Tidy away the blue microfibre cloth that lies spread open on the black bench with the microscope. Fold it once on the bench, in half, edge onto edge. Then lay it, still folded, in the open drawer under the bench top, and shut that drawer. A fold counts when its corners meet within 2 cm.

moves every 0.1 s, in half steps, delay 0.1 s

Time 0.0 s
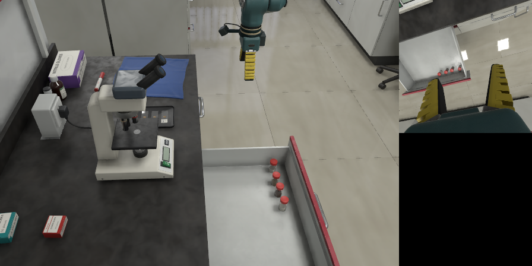C543 R538656491500600500496500600092e548621561

hold
R500506500
R500520500e500518500
R500536500e500536500
R500546500e500544502
R500548500e500542502
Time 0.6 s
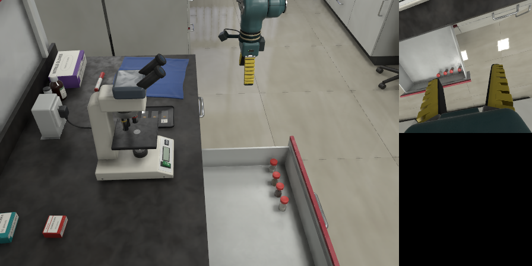C543 R538661491500600500496500600092e548625561

R500546502e500542502
R500540500e500542500
R500528500e500538496
R500512500e500524494
R500502500e500508496
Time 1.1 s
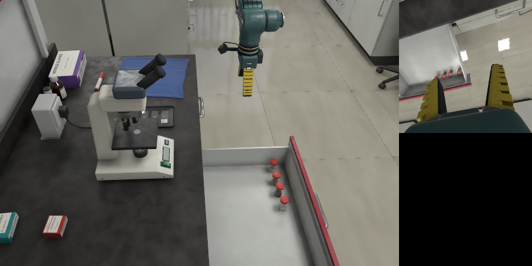C543 R538672491500600500496500600092e548636562

Re500498500
hold
hold
R482506512500500500460
R462512527500502500460
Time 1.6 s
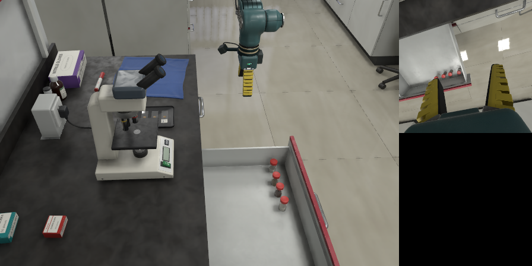C543 R538672491500600500496500600091e548637561

R441518543500504500460
R427522553500504500460
R417524560500502500470
R413524562500502502500
R415524564500504502500
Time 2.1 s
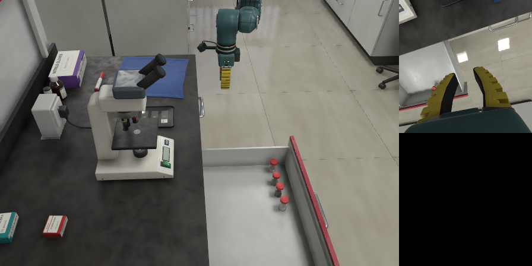C543 R520677504501600500499500600036e548638570

R417526568502504502500
R421528571502504502500
R425528575500504502500
R432528581502504502500
R436528585502504502500
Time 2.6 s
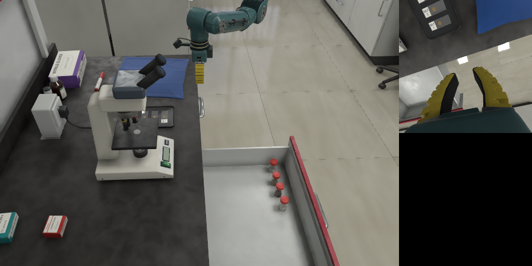C543 R498684523501600499503501600036e552639572

R442528589502504502500
R448528593502504504500
R456528597
R466528599
R474528603
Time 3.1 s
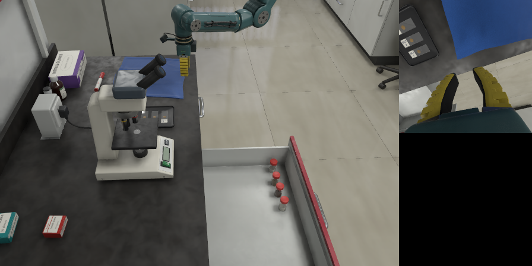C543 R484692548501600499506501600036e555642569

R478528604
R486528606
R492528606
R500526606
R504524606
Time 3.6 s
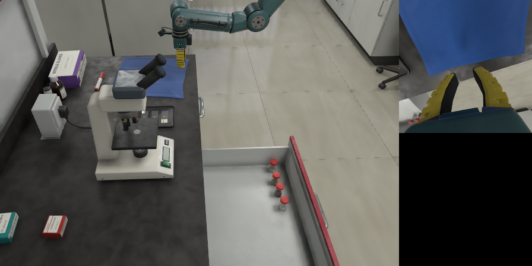C543 R480700576500600499506501600036e554644566

R508526606502500500500
R508526606
R508524602
R508520592
R505516570
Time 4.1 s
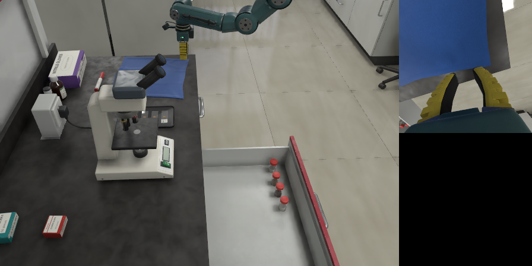C543 R482706603500600499506501600036e547646565

R503510548
R500504524
hold
R498500500
hold
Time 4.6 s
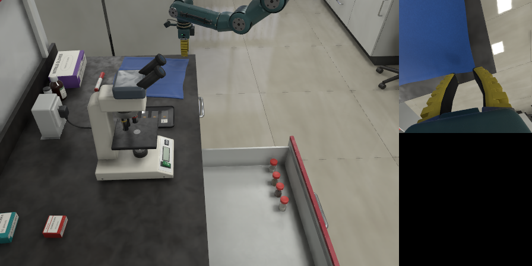C543 R482708612500600500506500600036e542647567

R500502500
R500504500
R500510500
R500512500
R500512500
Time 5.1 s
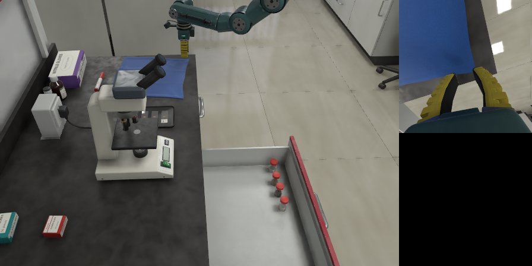C543 R482710612500600500506500600036e542648567

R500510500
R500510500
R502512500
R502512500
R500512502
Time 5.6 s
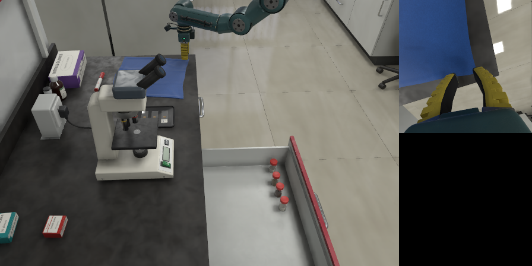C543 R483713612500600500506500600036e542648567

R500512502
R500510500
R500510500
R500510500
R500512500
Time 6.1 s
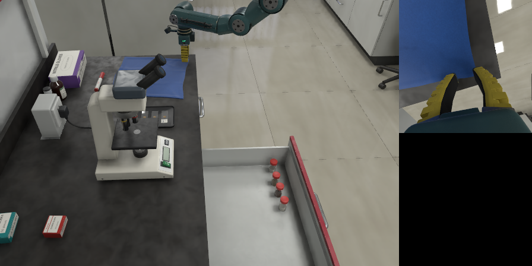C543 R483716612500600500506500600036e542649567

R500512500
R500512500
R500512500
R500512500
R500510500
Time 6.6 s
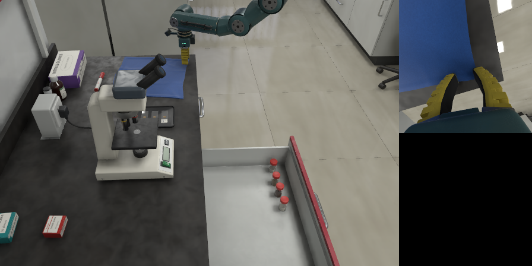C543 R483719612500600500506500600036e542650568

R500510500502500500497
R500514500502500500508
R500500500500500500500
hold
R502502498
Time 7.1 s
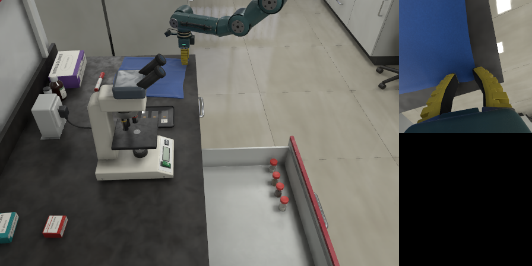C543 R482720613500600501506499600036e541650568

hold
hold
R502502500500500500490
hold
R502502498500500500509
R502504498
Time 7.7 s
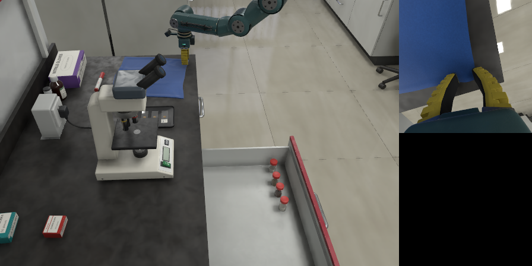C543 R483720612500600500506500600029e542650568

R500504500498500498500
hold
R500504500500500500500
R502504498500500500490
R502504498500500500490
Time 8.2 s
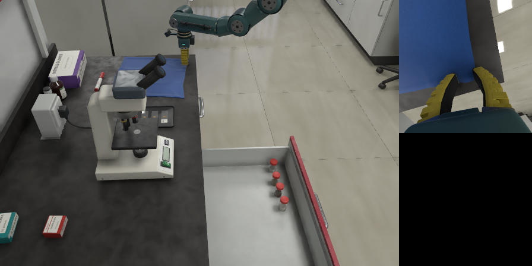C543 R482720612500600500506500600035e541650568

R502506500500500500490
R502504500500500500490
R502504500500500500490
R502504498500500500490
R502504498500500500491
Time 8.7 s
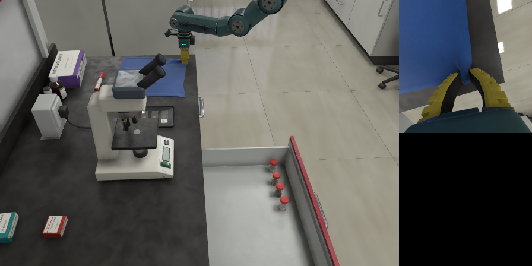C543 R482720612500600500506500600018e541650568

R502504500500500500494
R502504500500500498495
hold
R500504500
hold
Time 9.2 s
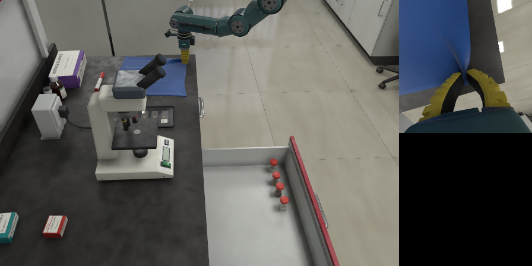C543 R483720612500600500506500600005e541650568

R500504500500500500490
hold
hold
hold
hold
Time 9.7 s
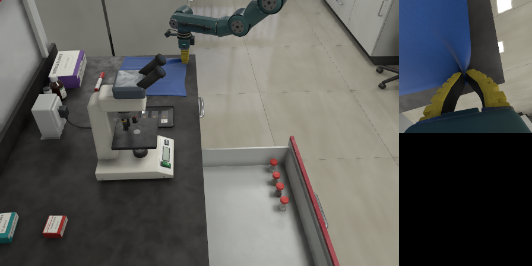C543 R482720612500600500506500600002e541650568

hold
R504492484
R505476466
R509456448
R507442440
R509436432
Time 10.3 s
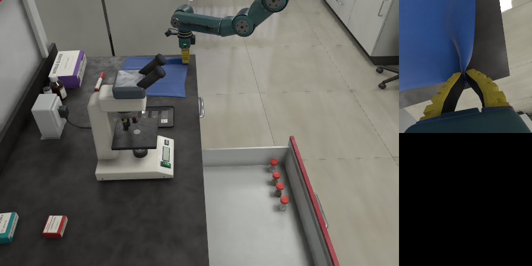C543 R484715606500600500506500600002e546649565

R509432428
R509432424498500500500
R507438420
R502454414498504500500
R498472408498506500500
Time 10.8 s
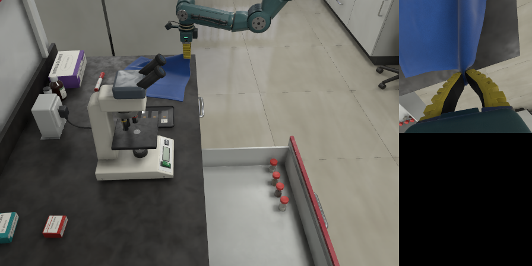C543 R486698586500600501506499600002e558644564

R496496410498508500500
R493514420498510500500
R493522440496508500500
R493518460496506500500
R498510480
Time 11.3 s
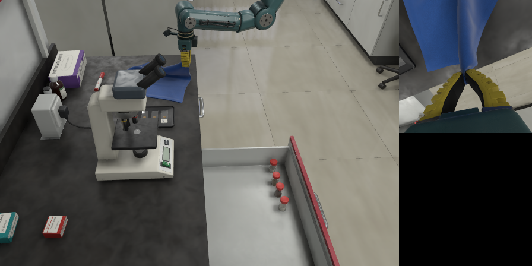C543 R485697565500600501513499599002e560643568

hold
hold
hold
hold
Re496510498
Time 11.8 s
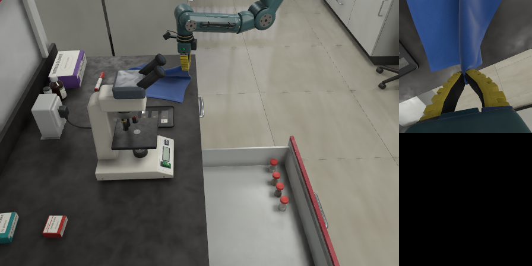C543 R485698562500600500514500599002e560644569

R498502496
R496506484500504500500
R495510470500508500500
R493514456500512500500
R493520450500512500500
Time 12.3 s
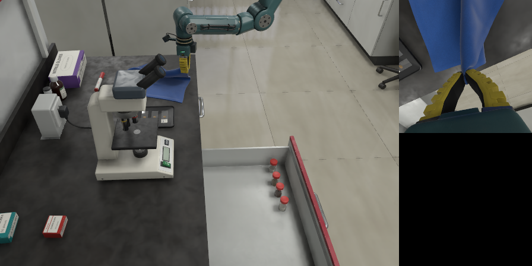C543 R484700558500600500518500598002e559645569

R491526452500510500500
R493530460
R493526470498502500500
R496522480
R498512490
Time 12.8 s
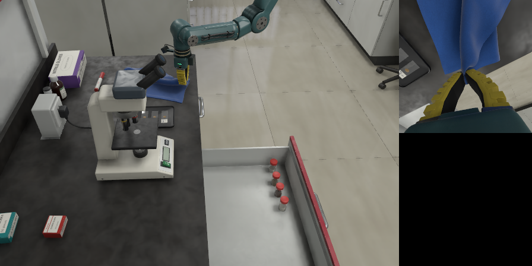C543 R483707547500600500524500597002e554647569

R500504496
hold
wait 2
R498512496500502500500
R498526492
R498532492
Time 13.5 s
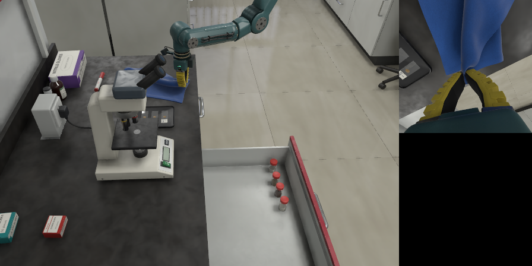C543 R482709546500600500525500597002e554648568

R498530492
R498528492
R500524492502502500540
R500514496502502500540
R500504498500500500537
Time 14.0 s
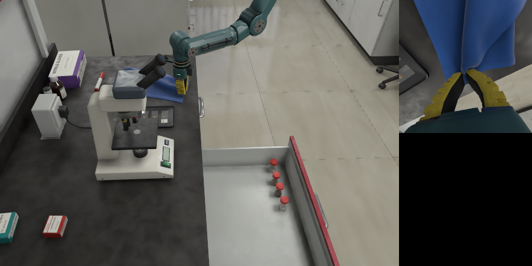C543 R482717543500600500525499597007e552649568

hold
hold
hold
hold
hold
R500480500
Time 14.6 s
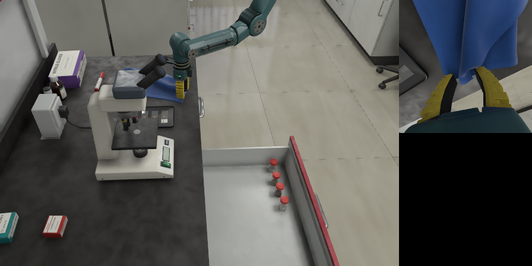C543 R482717543500600500525499597043e552650568

R498458502
R494442510
R488438520500504500500
R477452536500516500500
R465472551500528500500
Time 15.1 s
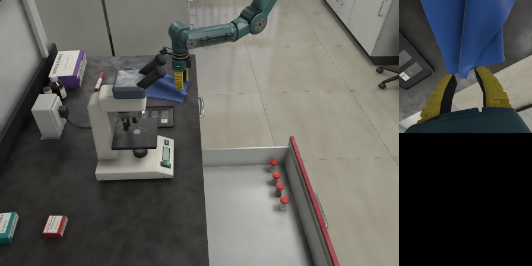C543 R481706545500600500526500596043e552647568

R457488563500534500500
R453496569500534500500
R451500573502534500500
R449500575502534500500
R449500575502534500500
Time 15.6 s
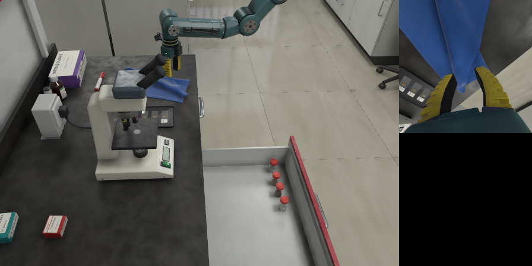C543 R469702562500600499553500585043e544647564

R451500575502534500500
R449500575502536502500
R449502575502536502492
R451504573502534502500
R453510573500530500500
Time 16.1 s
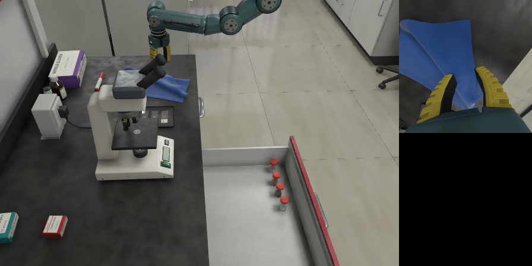C543 R455702582500600499578500563041e528647565

R455516571500518500500
R459520565502506502500
R471518549
R481514532
R488508516
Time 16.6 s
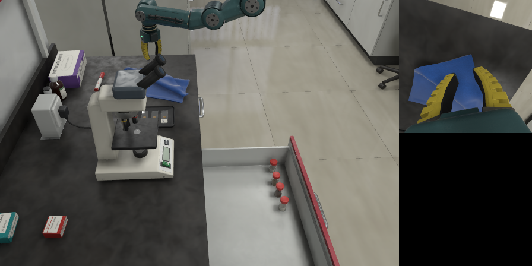C543 R444706600500600499586500551036e513644572

hold
hold
hold
R498520498
R498540498500498500500
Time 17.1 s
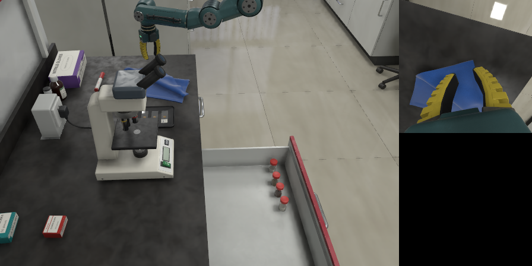C543 R443707602500600500586500551036e512644572

R500546498
R498540498502498500500
R500536498
R500528500
R500516500
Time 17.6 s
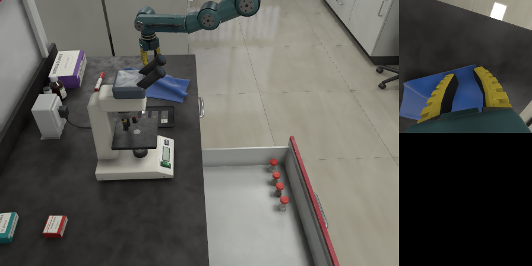C543 R443718601500600500585499552036e510645572

hold
R500500500500500502497
hold
R500502500500500500496
hold
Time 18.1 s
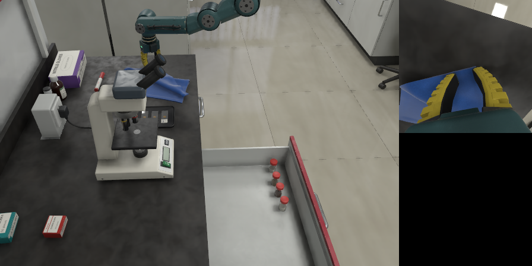C543 R443720601499600500585500552034e510646572

hold
R502500500
hold
hold
R500502500
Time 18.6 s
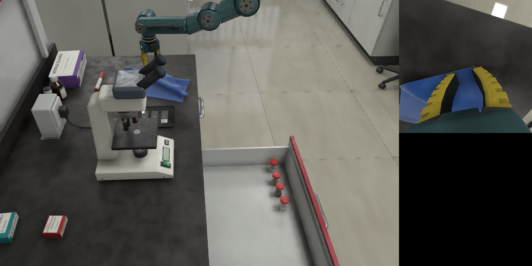C543 R443720601500600500585500552033e510646572

R500504500
R500504500498500498500
R502504500
hold
R502504500
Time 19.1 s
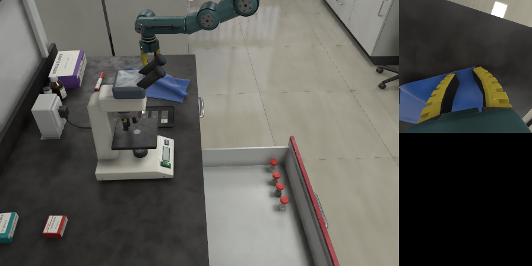C543 R443720601500600500585500552033e509646573

R502504500500500500490
R502506500500500500490
R502504500500500500490
R502504500500502500490
R502504500500502500490
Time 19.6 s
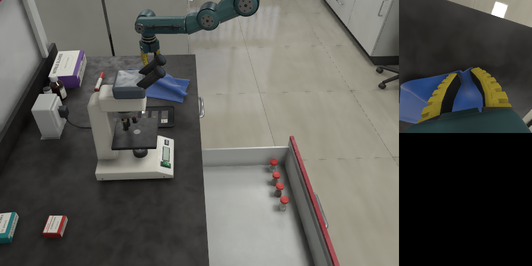C543 R443720601500600500585500552021e510646573

R500504500500500500491
R500502500500500500492
R500502500500500500495
hold
hold
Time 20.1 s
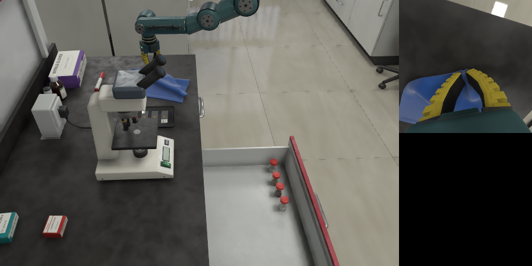C543 R443720601500600500585500552004e510646573

R502504500
hold
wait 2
R500502500
hold
hold
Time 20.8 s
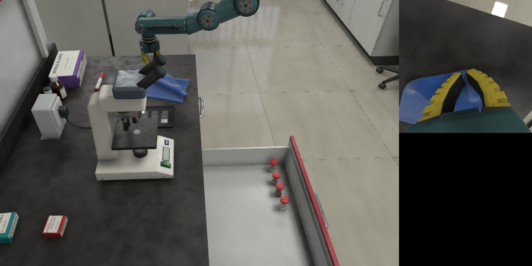C543 R443720601500600500585500552004e510646573

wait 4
R502504500
hold
hold
R500502500
hold
hold
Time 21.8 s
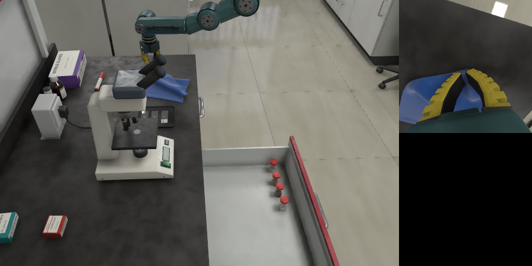C543 R443720601500600500585500552004e510646573

hold
R502504500
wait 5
R500502500
hold
hold
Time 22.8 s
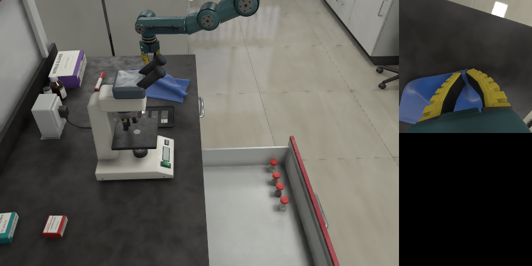C543 R443720601500600500585500552004e510646573

R502504500
hold
hold
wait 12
R494486490500492500500
R484468478500484500500
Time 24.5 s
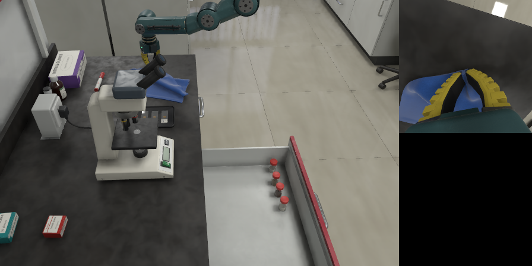C543 R443720601500600500585500552004e510646573

R471448467500476500500
R467436461500468498500
R463434457500466500500
R461440453500466500500
R465456455500468500500
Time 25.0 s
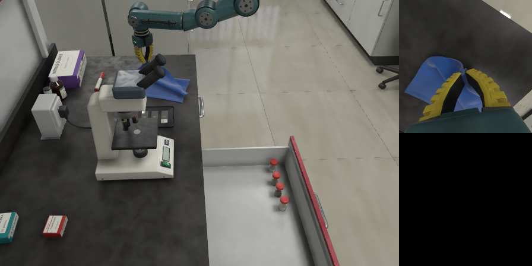C543 R436707593500600500571500571004e507642569

R465472459502470502500
R469486463502468506500
R469492463504466508500
R469498461504466510500
R467504461504468510500
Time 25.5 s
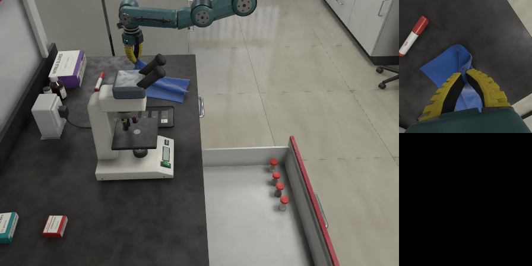C543 R427700581496600502546500589004e502639565

R471506465502472508500
R475506470502478506500
R486504484502488504500
R496502496500496502500
R500500502
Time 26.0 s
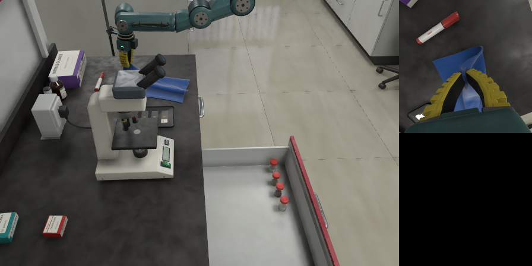C543 R420701573489599503525499597004e500638561

hold
hold
hold
hold
R488504488502500504500
R474510476502502506500
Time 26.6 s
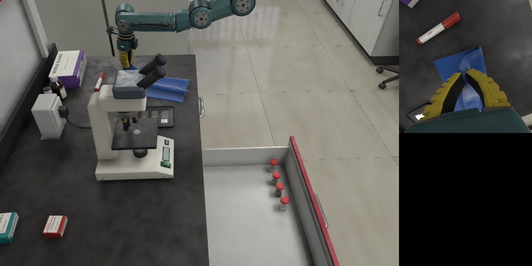C543 R420701573488599503525500597004e501639562

R467518469502502506500
R467524469
R477528472500500504500
R484522480
R496516490
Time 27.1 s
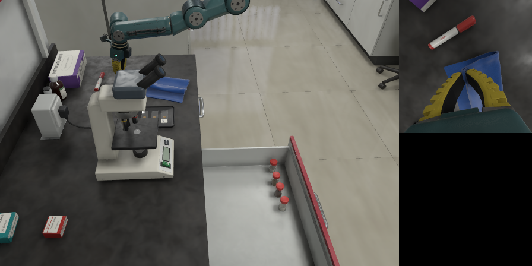C543 R412707565484599504526500597004e495637558

hold
hold
hold
hold
R496512498
R492526498
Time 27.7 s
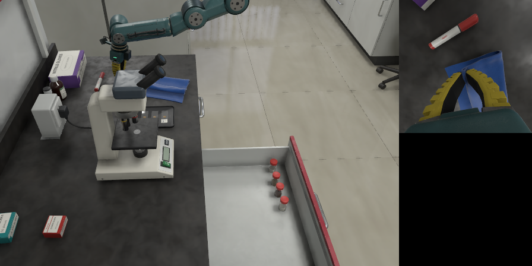C543 R412708564484599504526500597004e495637557

R490530496
R492530496500500500500
R492528496
R494524498500500500540
R496512498500500500540
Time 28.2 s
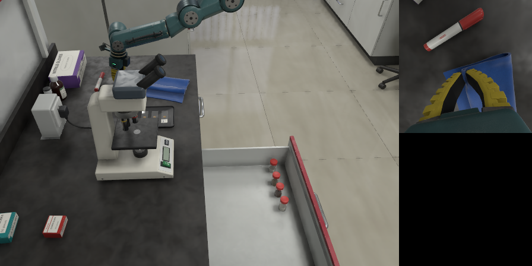C543 R410716563485599504526500597004e490635556

R498504498500500500540
R500500500500500500535
hold
hold
R498500498
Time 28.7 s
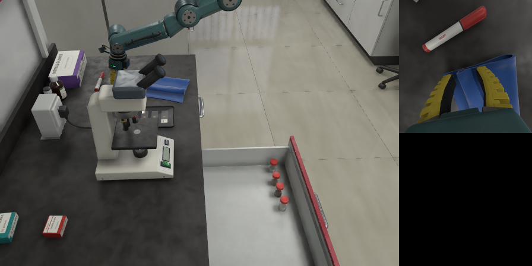C543 R409717563485599504526500597050e488635556

R496500482
R491502466
R489500458
R489496460
R497480464
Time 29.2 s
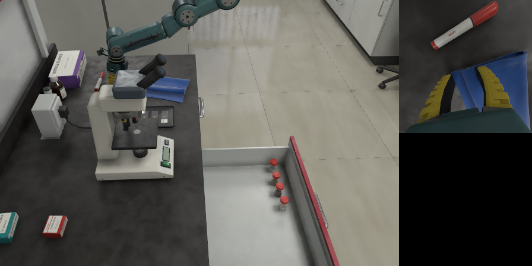C543 R408717557485599504526500597051e486632553

R503462472
R512450480
R514448488
R510466494
hold
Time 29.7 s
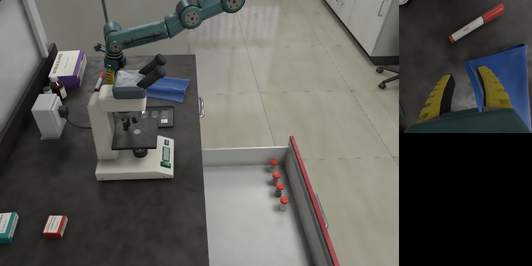C543 R409707550484599504526500597050e491634551

R500500500
hold
hold
hold
hold
R520500500498514498489
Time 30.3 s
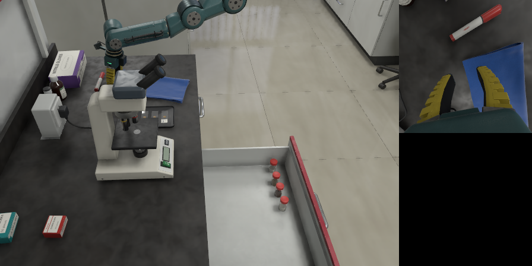C543 R410706550485599504526500597050e492634551

R540500499498528498500
R552502499498532498500
R552500497496534498500
R552500497496536498500
R554502499496536496500
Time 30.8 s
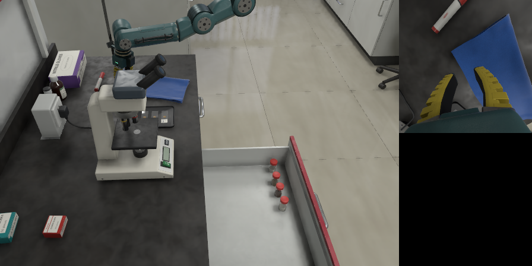C543 R421706550487599505550502587040e501639552

R554500499496536496500
R554500497496536498500
R554502497498536498500
R552502499498536496500
R552500497496536496500
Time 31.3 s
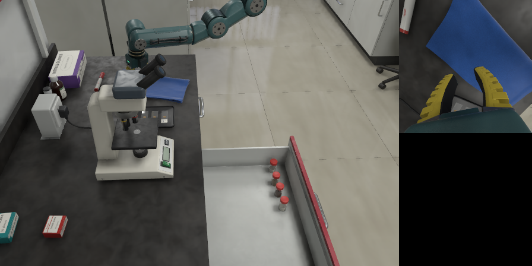C543 R436706550491599506576503565040e514645554

R554500497496536496500
R554502499496536496500
R552500499496534498500
R554500497496534498500
R554502497496536496500
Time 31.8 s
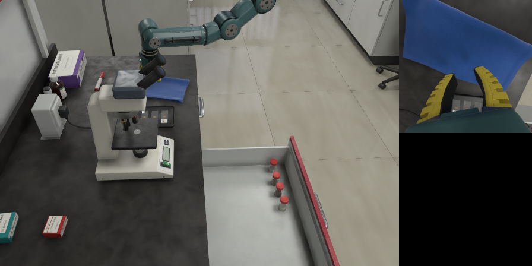C543 R450706549494600504593504536040e526648557

R552502497496536496500
R552500499498536496500
R554500499498536496500
R554500497496536498500
R554500497496534498500
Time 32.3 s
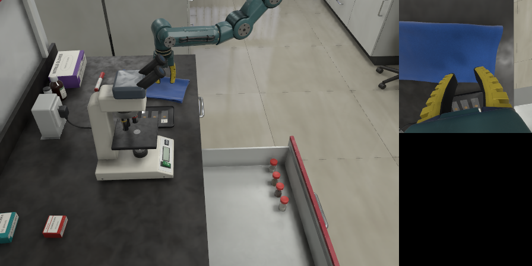C543 R465706549498600503600502502040e538650561

R552502497496534496500
R544502497496532496500
R536500499498526498500
R522500500
R508500500500504498500
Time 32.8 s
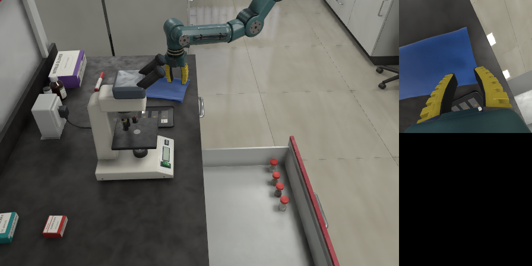C543 R477706548500600500597500474040e549649566

hold
hold
R498522504
R496540506498498502500
R498546506
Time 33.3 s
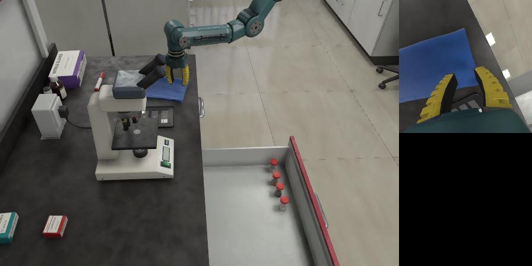C543 R477709549501600500596499474040e549650566

R498542504
R496536502
R498530500
R502518500
Re498488498
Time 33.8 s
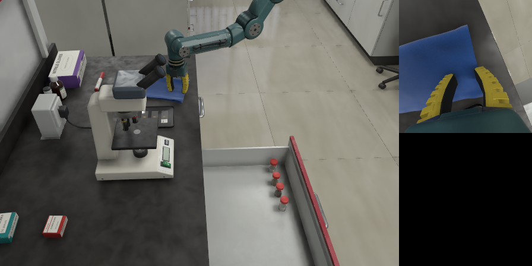C543 R476719549500600499597500474040e549652566

hold
hold
hold
R500502500502500500500
R500504500
hold
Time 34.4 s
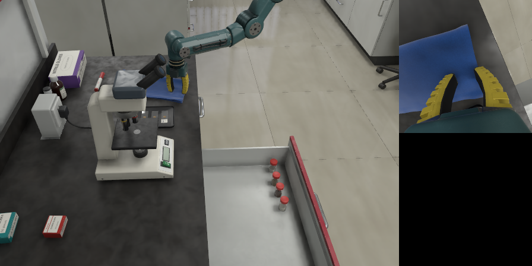C543 R476719549500600500597500474040e549651566

R502504500
hold
R502504500500502500490
R500506500500502498490
R502506500500500498490
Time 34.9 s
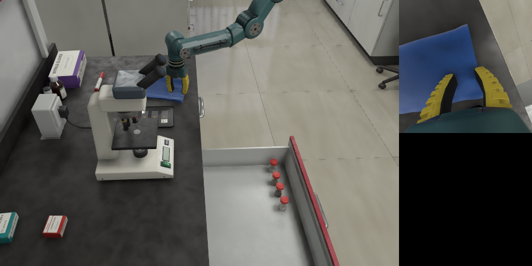C543 R476719549499600500597501474040e549651566

R502504500500498500490
R504504500500500500490
R502504502500500500490
R502506502500500500490
R502506500500500498491
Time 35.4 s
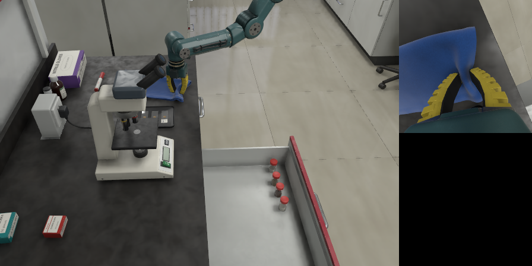C543 R476719549500600500597500474017e549651566

R502504500500500498492
R502504500500500500495
R502506500
hold
hold
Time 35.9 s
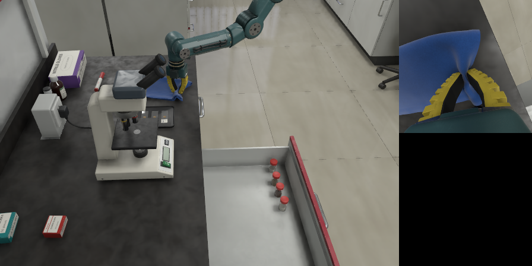C543 R476720549500600500597500474007e549651566

hold
R494482502500500500490
R484460504
R476436506500500498500
R472420507500498498500
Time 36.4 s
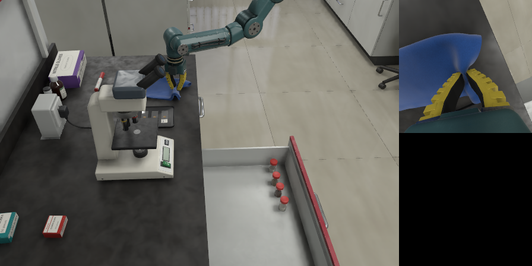C543 R474714550500600500596500474004e548651565

R472410505500494504500
R476408500500488510500
R482404496500480516500
R484400494502476522500
R486400492502474524500
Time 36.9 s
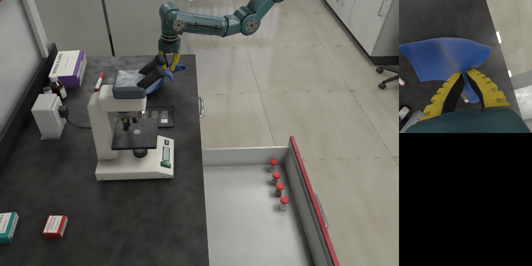C543 R468689550490599499598510485004e545647564

R488400490500472524500
R492404486500472526500
R498412480500472526500
R505420472500472526500
R511430466500472524500
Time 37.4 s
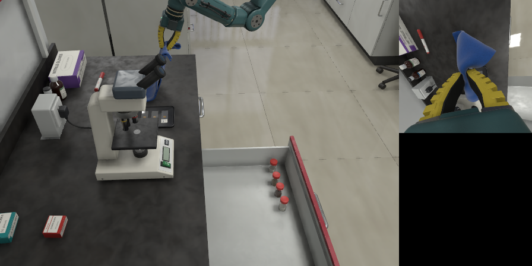C543 R466663546467594494594534510004e549643566

R523440456500468514500
R531450445500464506500
R541462435500462500500
R551472427500462498500
R559482421500460498500
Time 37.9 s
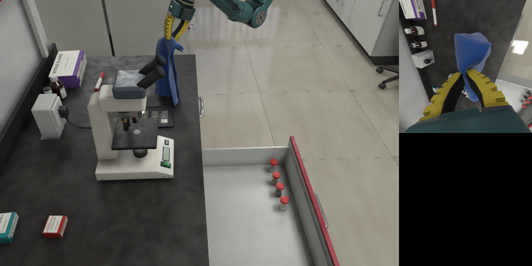C543 R474649532461591483582542538004e551641568

R566490419498460498500
R572494419498460498500
R575498423500460498500
R577500427500462498500
R579502433498462498500
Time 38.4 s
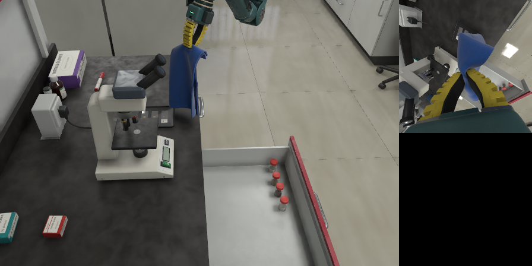C543 R493646511470591471564542565004e550641570

R583504436498460498500e492506504
R585506440500460498500e490506500
R587508442500460498500e490504498
R589508444500460498500e492502496
R587508448500462498500e494502492
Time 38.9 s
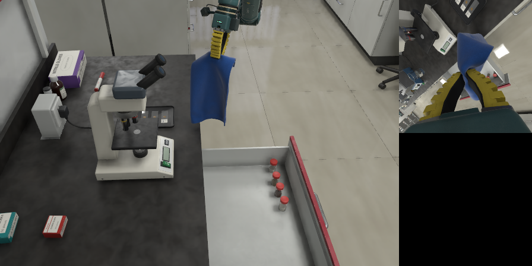C543 R516647495482591462537542583004e548642571

R581508452500466498500e494498490
R563508465500472498500e498496492
R544508475500480498500
R522506486
R508502494500496498500
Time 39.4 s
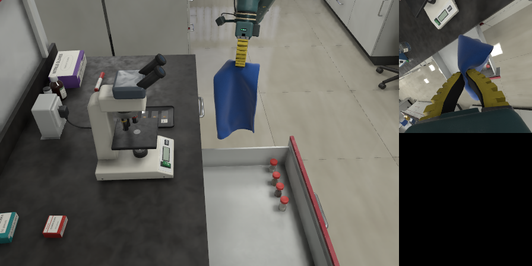C543 R533649486492591459516542589004e547641568

hold
hold
hold
hold
hold
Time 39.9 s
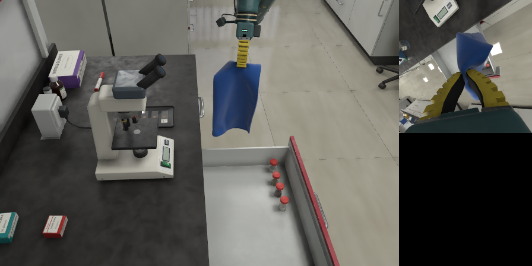C543 R533649485493591458516542589004e547641568

hold
hold
hold
hold
hold
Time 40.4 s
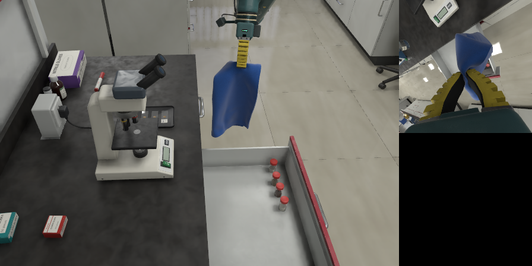C543 R533649485493591458516542589004e547641568

hold
hold
hold
hold
hold
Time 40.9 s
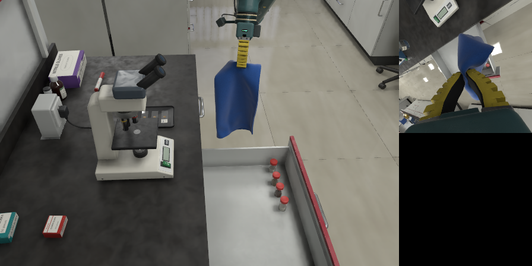C543 R533649485493591458516542589004e547641568

hold
hold
hold
hold
hold
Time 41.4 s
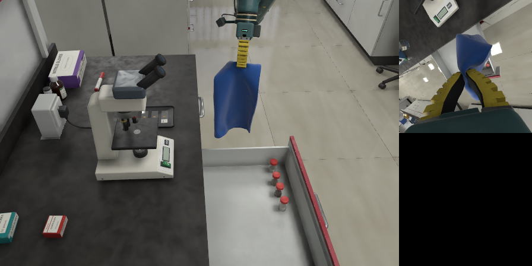C543 R533649485493591458516542589004e547641568

hold
hold
hold
hold
hold
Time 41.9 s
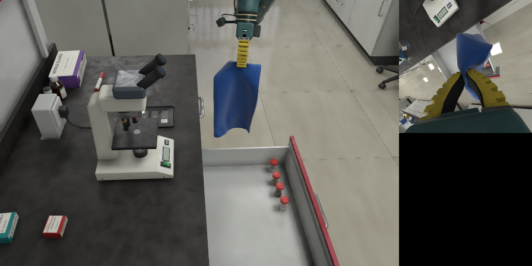C543 R533649485493591458516542589004e547641568

hold
hold
hold
hold
hold
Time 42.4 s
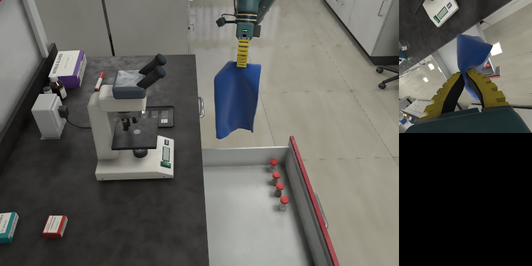C543 R533649485493591458516542589004e547641568

hold
hold
hold
hold
hold
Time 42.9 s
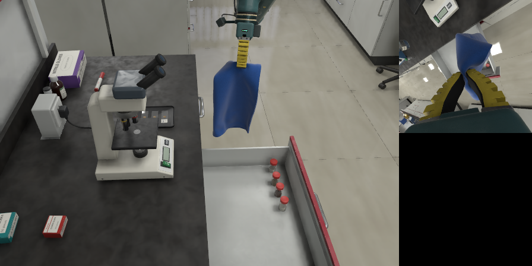C543 R533649485493591458516542589004e547641568

hold
hold
hold
hold
hold
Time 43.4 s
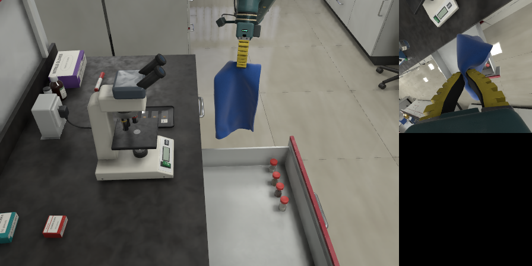C543 R533649485493591458516542589004e547641568

hold
hold
hold
hold
hold
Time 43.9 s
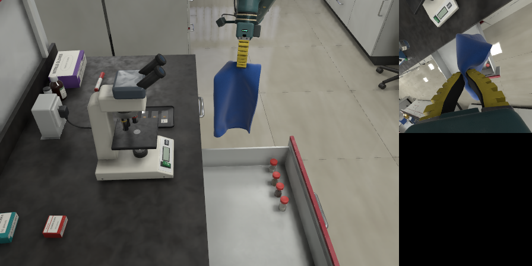C543 R533649485493591458516542589004e547641568

hold
hold
hold
hold
hold
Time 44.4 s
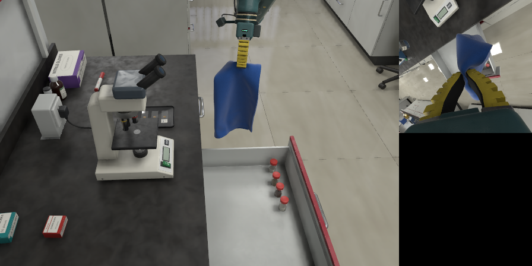C543 R533649485493591458516542589004e547641568

hold
B500502500
B500509500
B500520500
B500533500
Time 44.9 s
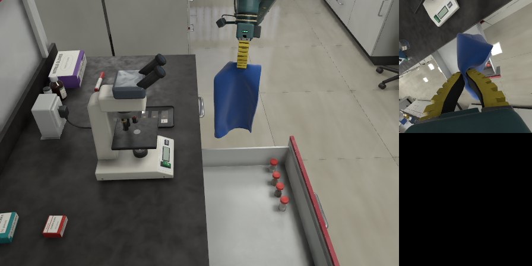C543 R533649483493591458516542589004e547641567

B500544499
B500553499
B499559499
B499563499
R500500500 B500565499
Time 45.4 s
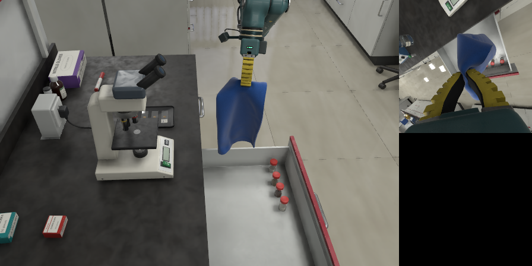C543 R535649456493591458516542589004e548641542

B500564500
B500560500
B500554499
B499546499
B499537500
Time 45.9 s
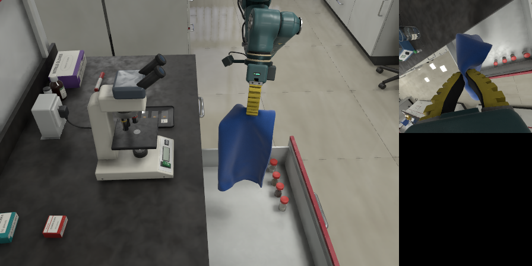C543 R535649423493591458516542589004e549641509

B500526500
B500514500
hold
hold
hold
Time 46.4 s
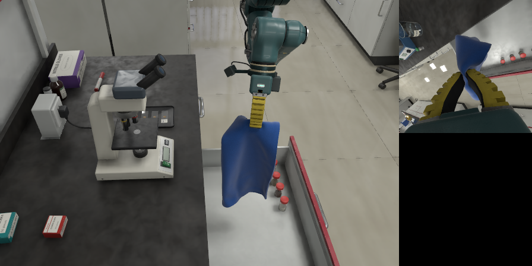C543 R536649414493591459516542589004e550641496

hold
hold
hold
hold
hold
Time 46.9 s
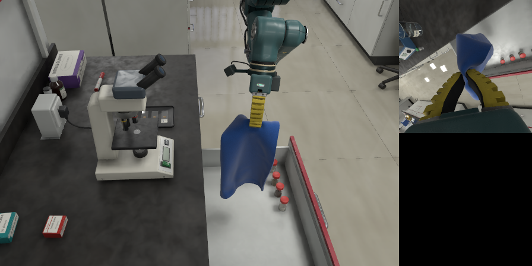C543 R536649414493591458516542589004e550641497

hold
hold
hold
hold
hold
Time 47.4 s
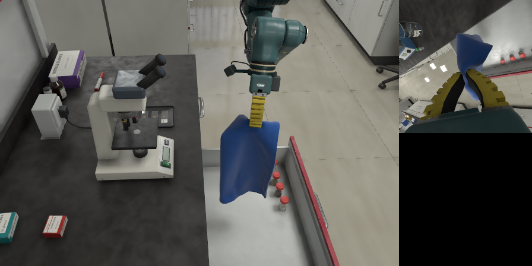C543 R536649414493591458516542589004e550641497

hold
hold
hold
hold
hold
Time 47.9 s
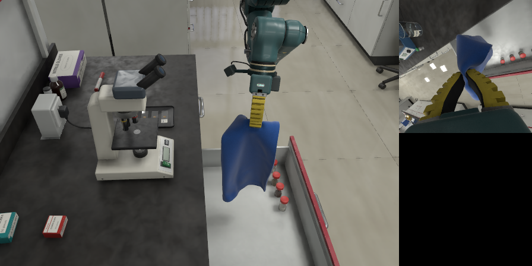C543 R536649414493591458516542589004e550641497

hold
hold
hold
hold
hold
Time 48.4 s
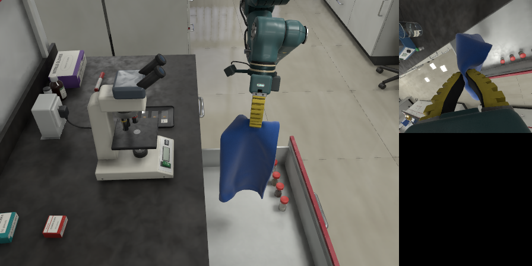C543 R536649414493591458516542589004e550641497

hold
R500512480504498500500
R501526458510494500500
R503538436514492500500
R503548422518490500500
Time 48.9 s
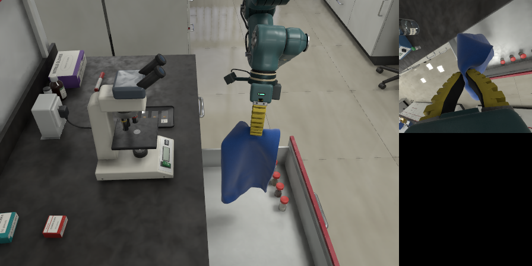C543 R536653408494593463514537592004e550641492

R502554412520490500500
R504554408520490498500
R504556408520488498500
R502556406520488500500
R502556406520488500500
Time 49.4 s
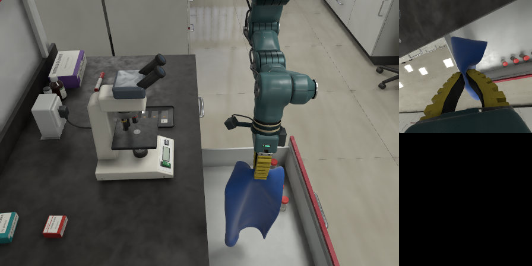C543 R537668384498598482505518598004e551638466

R504556408520490500500
R502556418518490500500
R503554432516490498500
R501558462
R502558492500498500500
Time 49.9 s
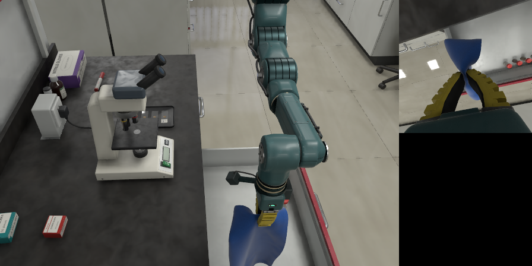C543 R538683363500600501497499600004e551627438

R500558526
R499546544
R499536560
R499528568
R499524568
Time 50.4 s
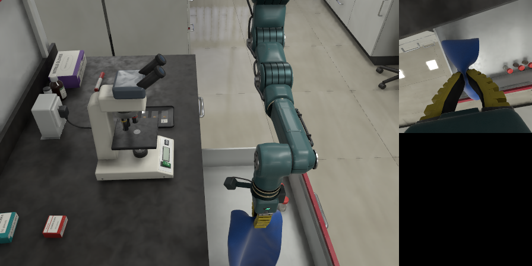C543 R538695373500600500497500600004e551634445

R497524568
R497526568
R497528570
R499534570504500500500
R499542572506500500500
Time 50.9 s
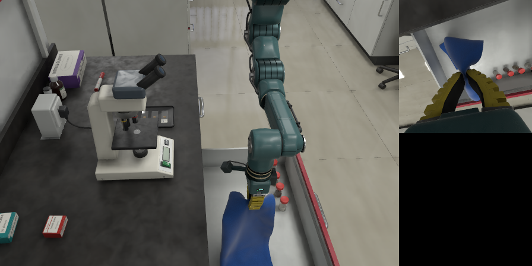C543 R537702392500600499497501600004e551643464

R499550572508500500500
R497554572508498500500
R497556572508498500500
R497556574510500500500
R499556574510500500500
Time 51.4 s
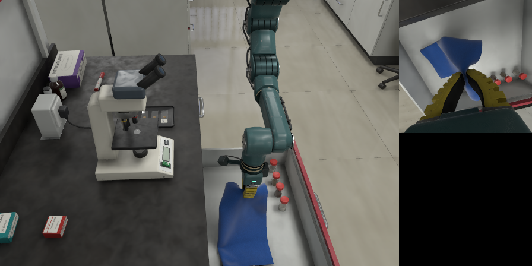C543 R536716411500600506496494600004e550649479

R499554572508500502500
R499556574508500502500
R497556574508500500500
R497554572508500500500
R497554572506498500500
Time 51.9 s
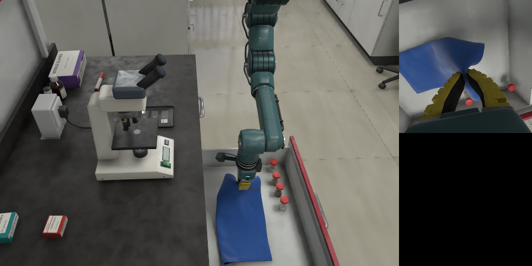C543 R535731431499599514497486599004e550652492

R499554572506498500500
R499554570508500500500
R499550548506500500500
R498546524
R500544504502500500500
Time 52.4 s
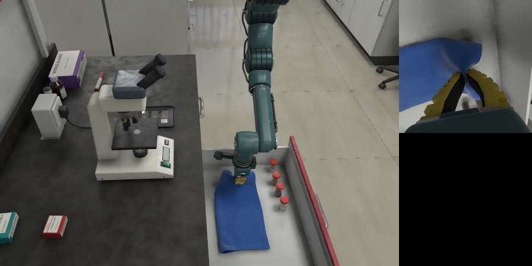C543 R535746448499598520496480598004e550653501

R500542492
R500538486
R500532488498500500540
R502518494498500500540
R500506496500500500540
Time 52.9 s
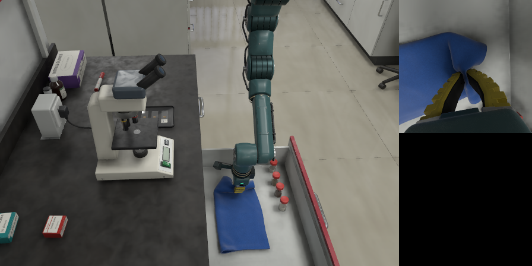C543 R535756446500598520497480598009e550657494

R500500500500500500537
hold
hold
R500500500
hold
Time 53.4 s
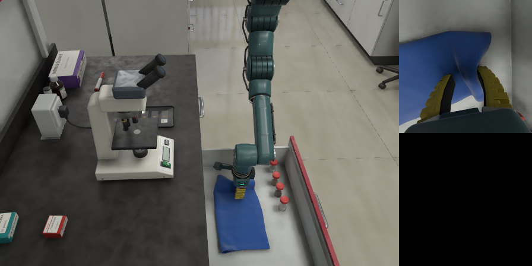C543 R535756446500598520497480598050e550657494

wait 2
R500480500
R500456500
R502434498
R506418494
R518412482494500500500
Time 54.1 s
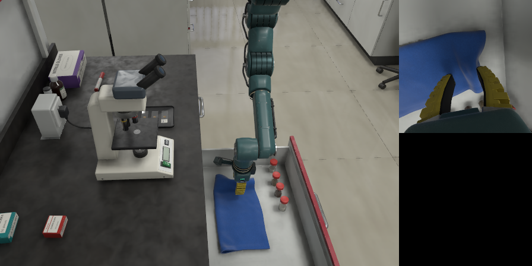C543 R535748445500598519497481598050e550655498

R531414467488500500500
R541420459486500500500
R545424451486500498500
R545430453486498498500
R539438459486498498500
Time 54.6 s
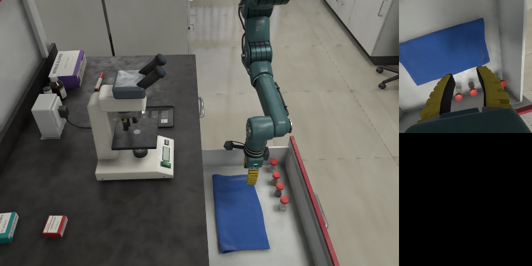C543 R543725437499600509497491600050e549649504

R529454469490500498500
R520468480494500500500
R512482488496500500500
hold
hold
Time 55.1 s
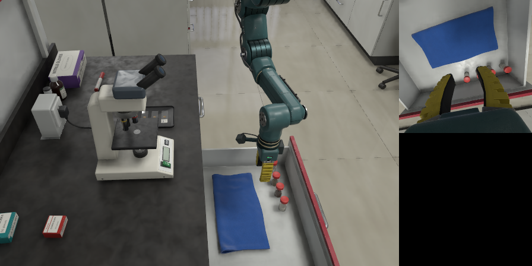C543 R551714430499600500496500600050e547647504

hold
R520502496500500500460
R544504493500500500460
R568504489500500500460
R584504486500500498460
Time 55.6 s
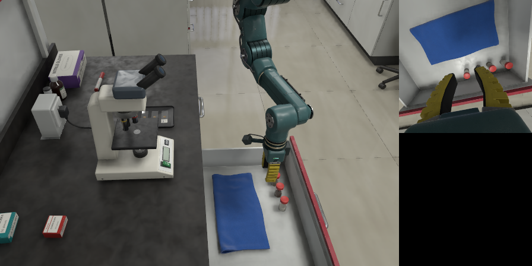C543 R557714429499600500496500600036e547648503

R594504484500500498471
R598504484
R602506484
R602506484
R602504484
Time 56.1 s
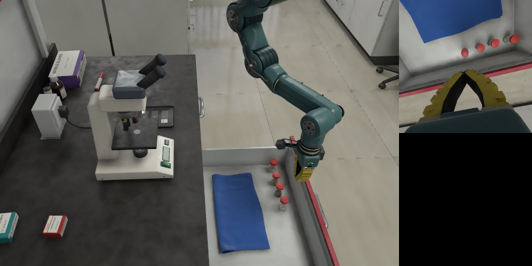C543 R583716425499600500496500600000e551650493

R600508484500502498500e547492455
R598518484
R590534484
R572558489
R552578491
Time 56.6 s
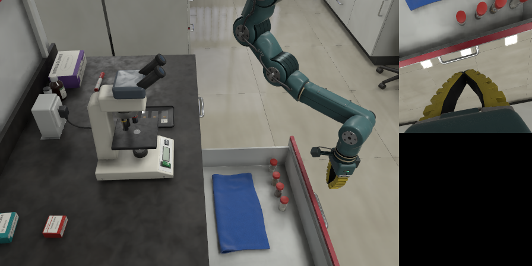C543 R609722421499600501497499600000e564649481

R526594498
R510598498
R498596500
R496584498
R486558498
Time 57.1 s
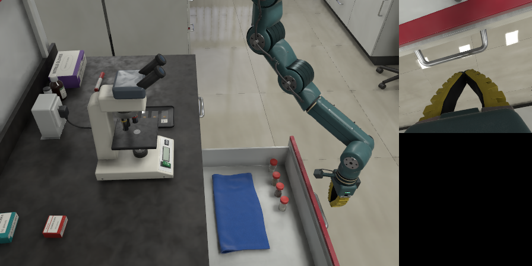C543 R614746420499600501497499600000e575651473

R476532500
R480514500
hold
hold
R498500500
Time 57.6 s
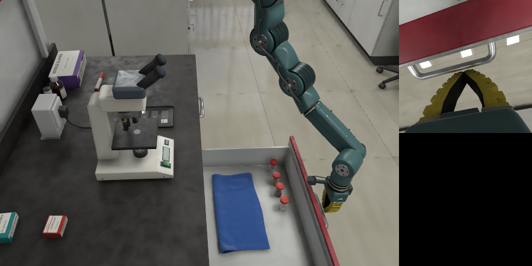C543 R611753420500600500497500600000e576652471

hold
R498500500
R486500498
R470500501500500502500
R462502503500500504500
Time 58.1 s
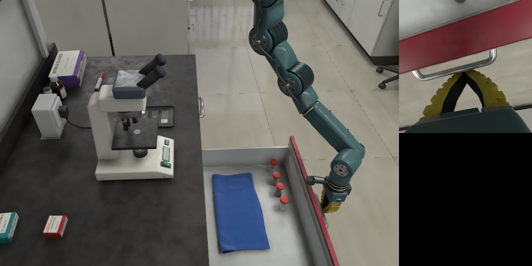C543 R609752420500600500497500600000e575653471

R458502501500498506500
R454502501500498506500
R450502501500500506500
R436502501500500510500
R418502500500500512500
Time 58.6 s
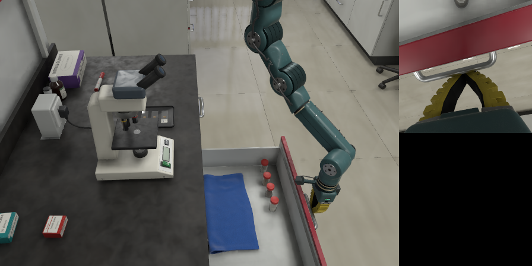C543 R599752420496600500496500600000e569654474

R406502500500502512500
R402502500500502514500
R402502500500500514500
R404502498500500514500
R404500498498500514500
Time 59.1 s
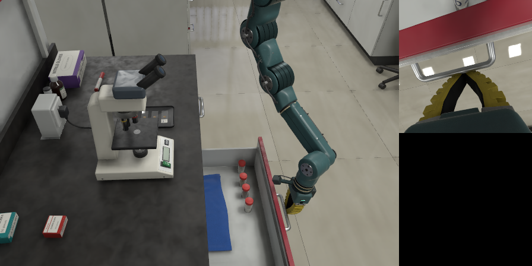C543 R575753419485599499496500600000e561656478

R406500498498500514500
R406500498500500514500
R406500498500500514500
R406498498498500514500
R406498498498500514500
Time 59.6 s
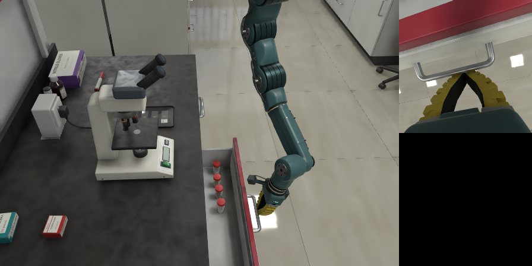C543 R550753418473596499496500600000e556657481

R406498498500500514500
R408498498500500514500
R410498496498500514500
R416498496498502512500
R432498497498500510500
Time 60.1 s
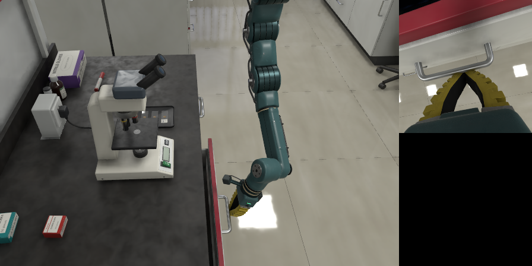C543 R525753417462593499496500600000e552658480

R452498497498500508500
R476498498
R492498498500500502500
hold
hold
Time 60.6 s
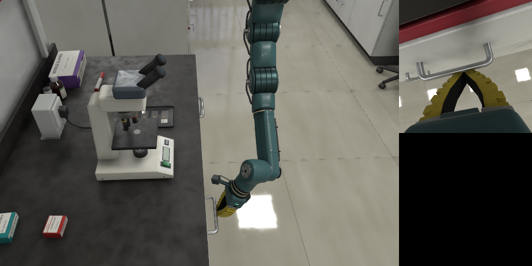C543 R517753417458591498496500600000e551658478

R498498500
R492498500
R488500498500500502500
R484500498
R486498500
R488500500
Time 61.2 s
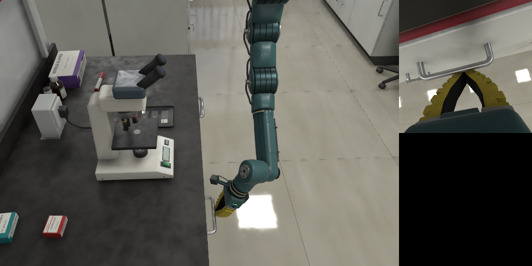C543 R515753417457590498496500600000e551658478

R490500500
R490500500
R488500500
R484500500
R494500500
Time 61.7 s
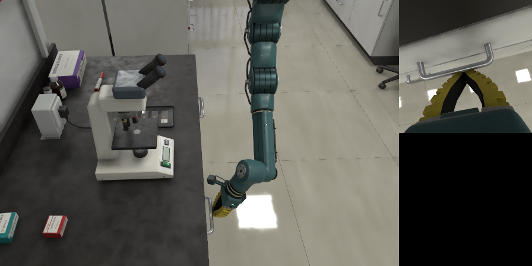C543 R513753417458591498496500600000e550658477

hold
hold
hold
hold
hold
R512494502
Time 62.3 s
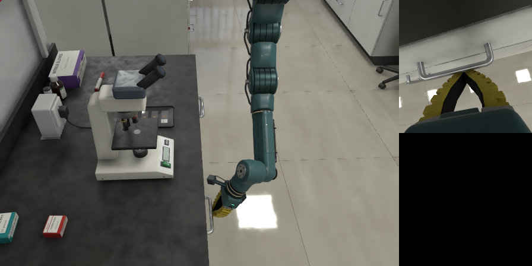C543 R513753417458591498496500600000e550658477

R532490503502502500540
R558482503502502498540
R570470501500502496540
R572456503500500490540
R570446503502500482540
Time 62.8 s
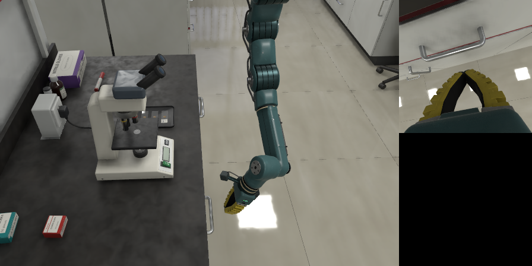C543 R526747417459591499497500600000e552658481

R562442501502500480540
R550446499502500482540
R536460501502500486540
R526472500502502490540
R514486500502502494540
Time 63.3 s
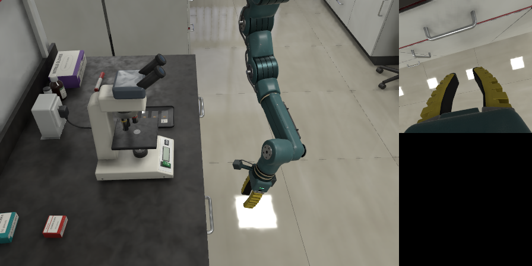C543 R539734418473596499497500600042e551655489

R504496498502500498540
hold
R500500500
hold
hold
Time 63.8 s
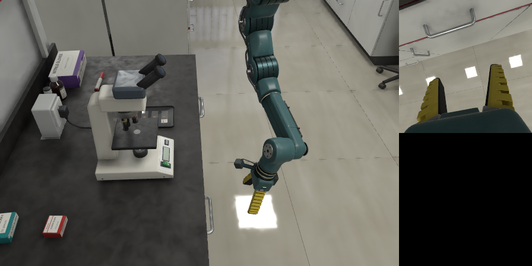C543 R540733418474597500497499600090e551654488

hold
hold
hold
hold
hold
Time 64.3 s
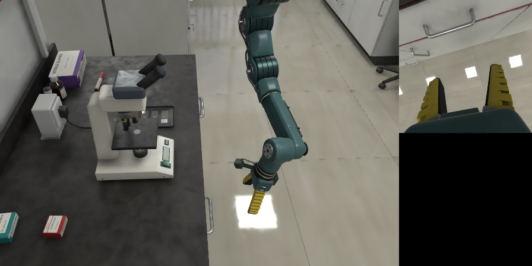C543 R540733418474597500497499600090e551654489

hold
hold
hold
hold
hold
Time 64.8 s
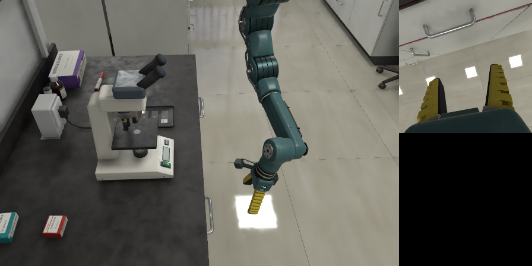C543 R540733418474597500497499600090e551654489

done
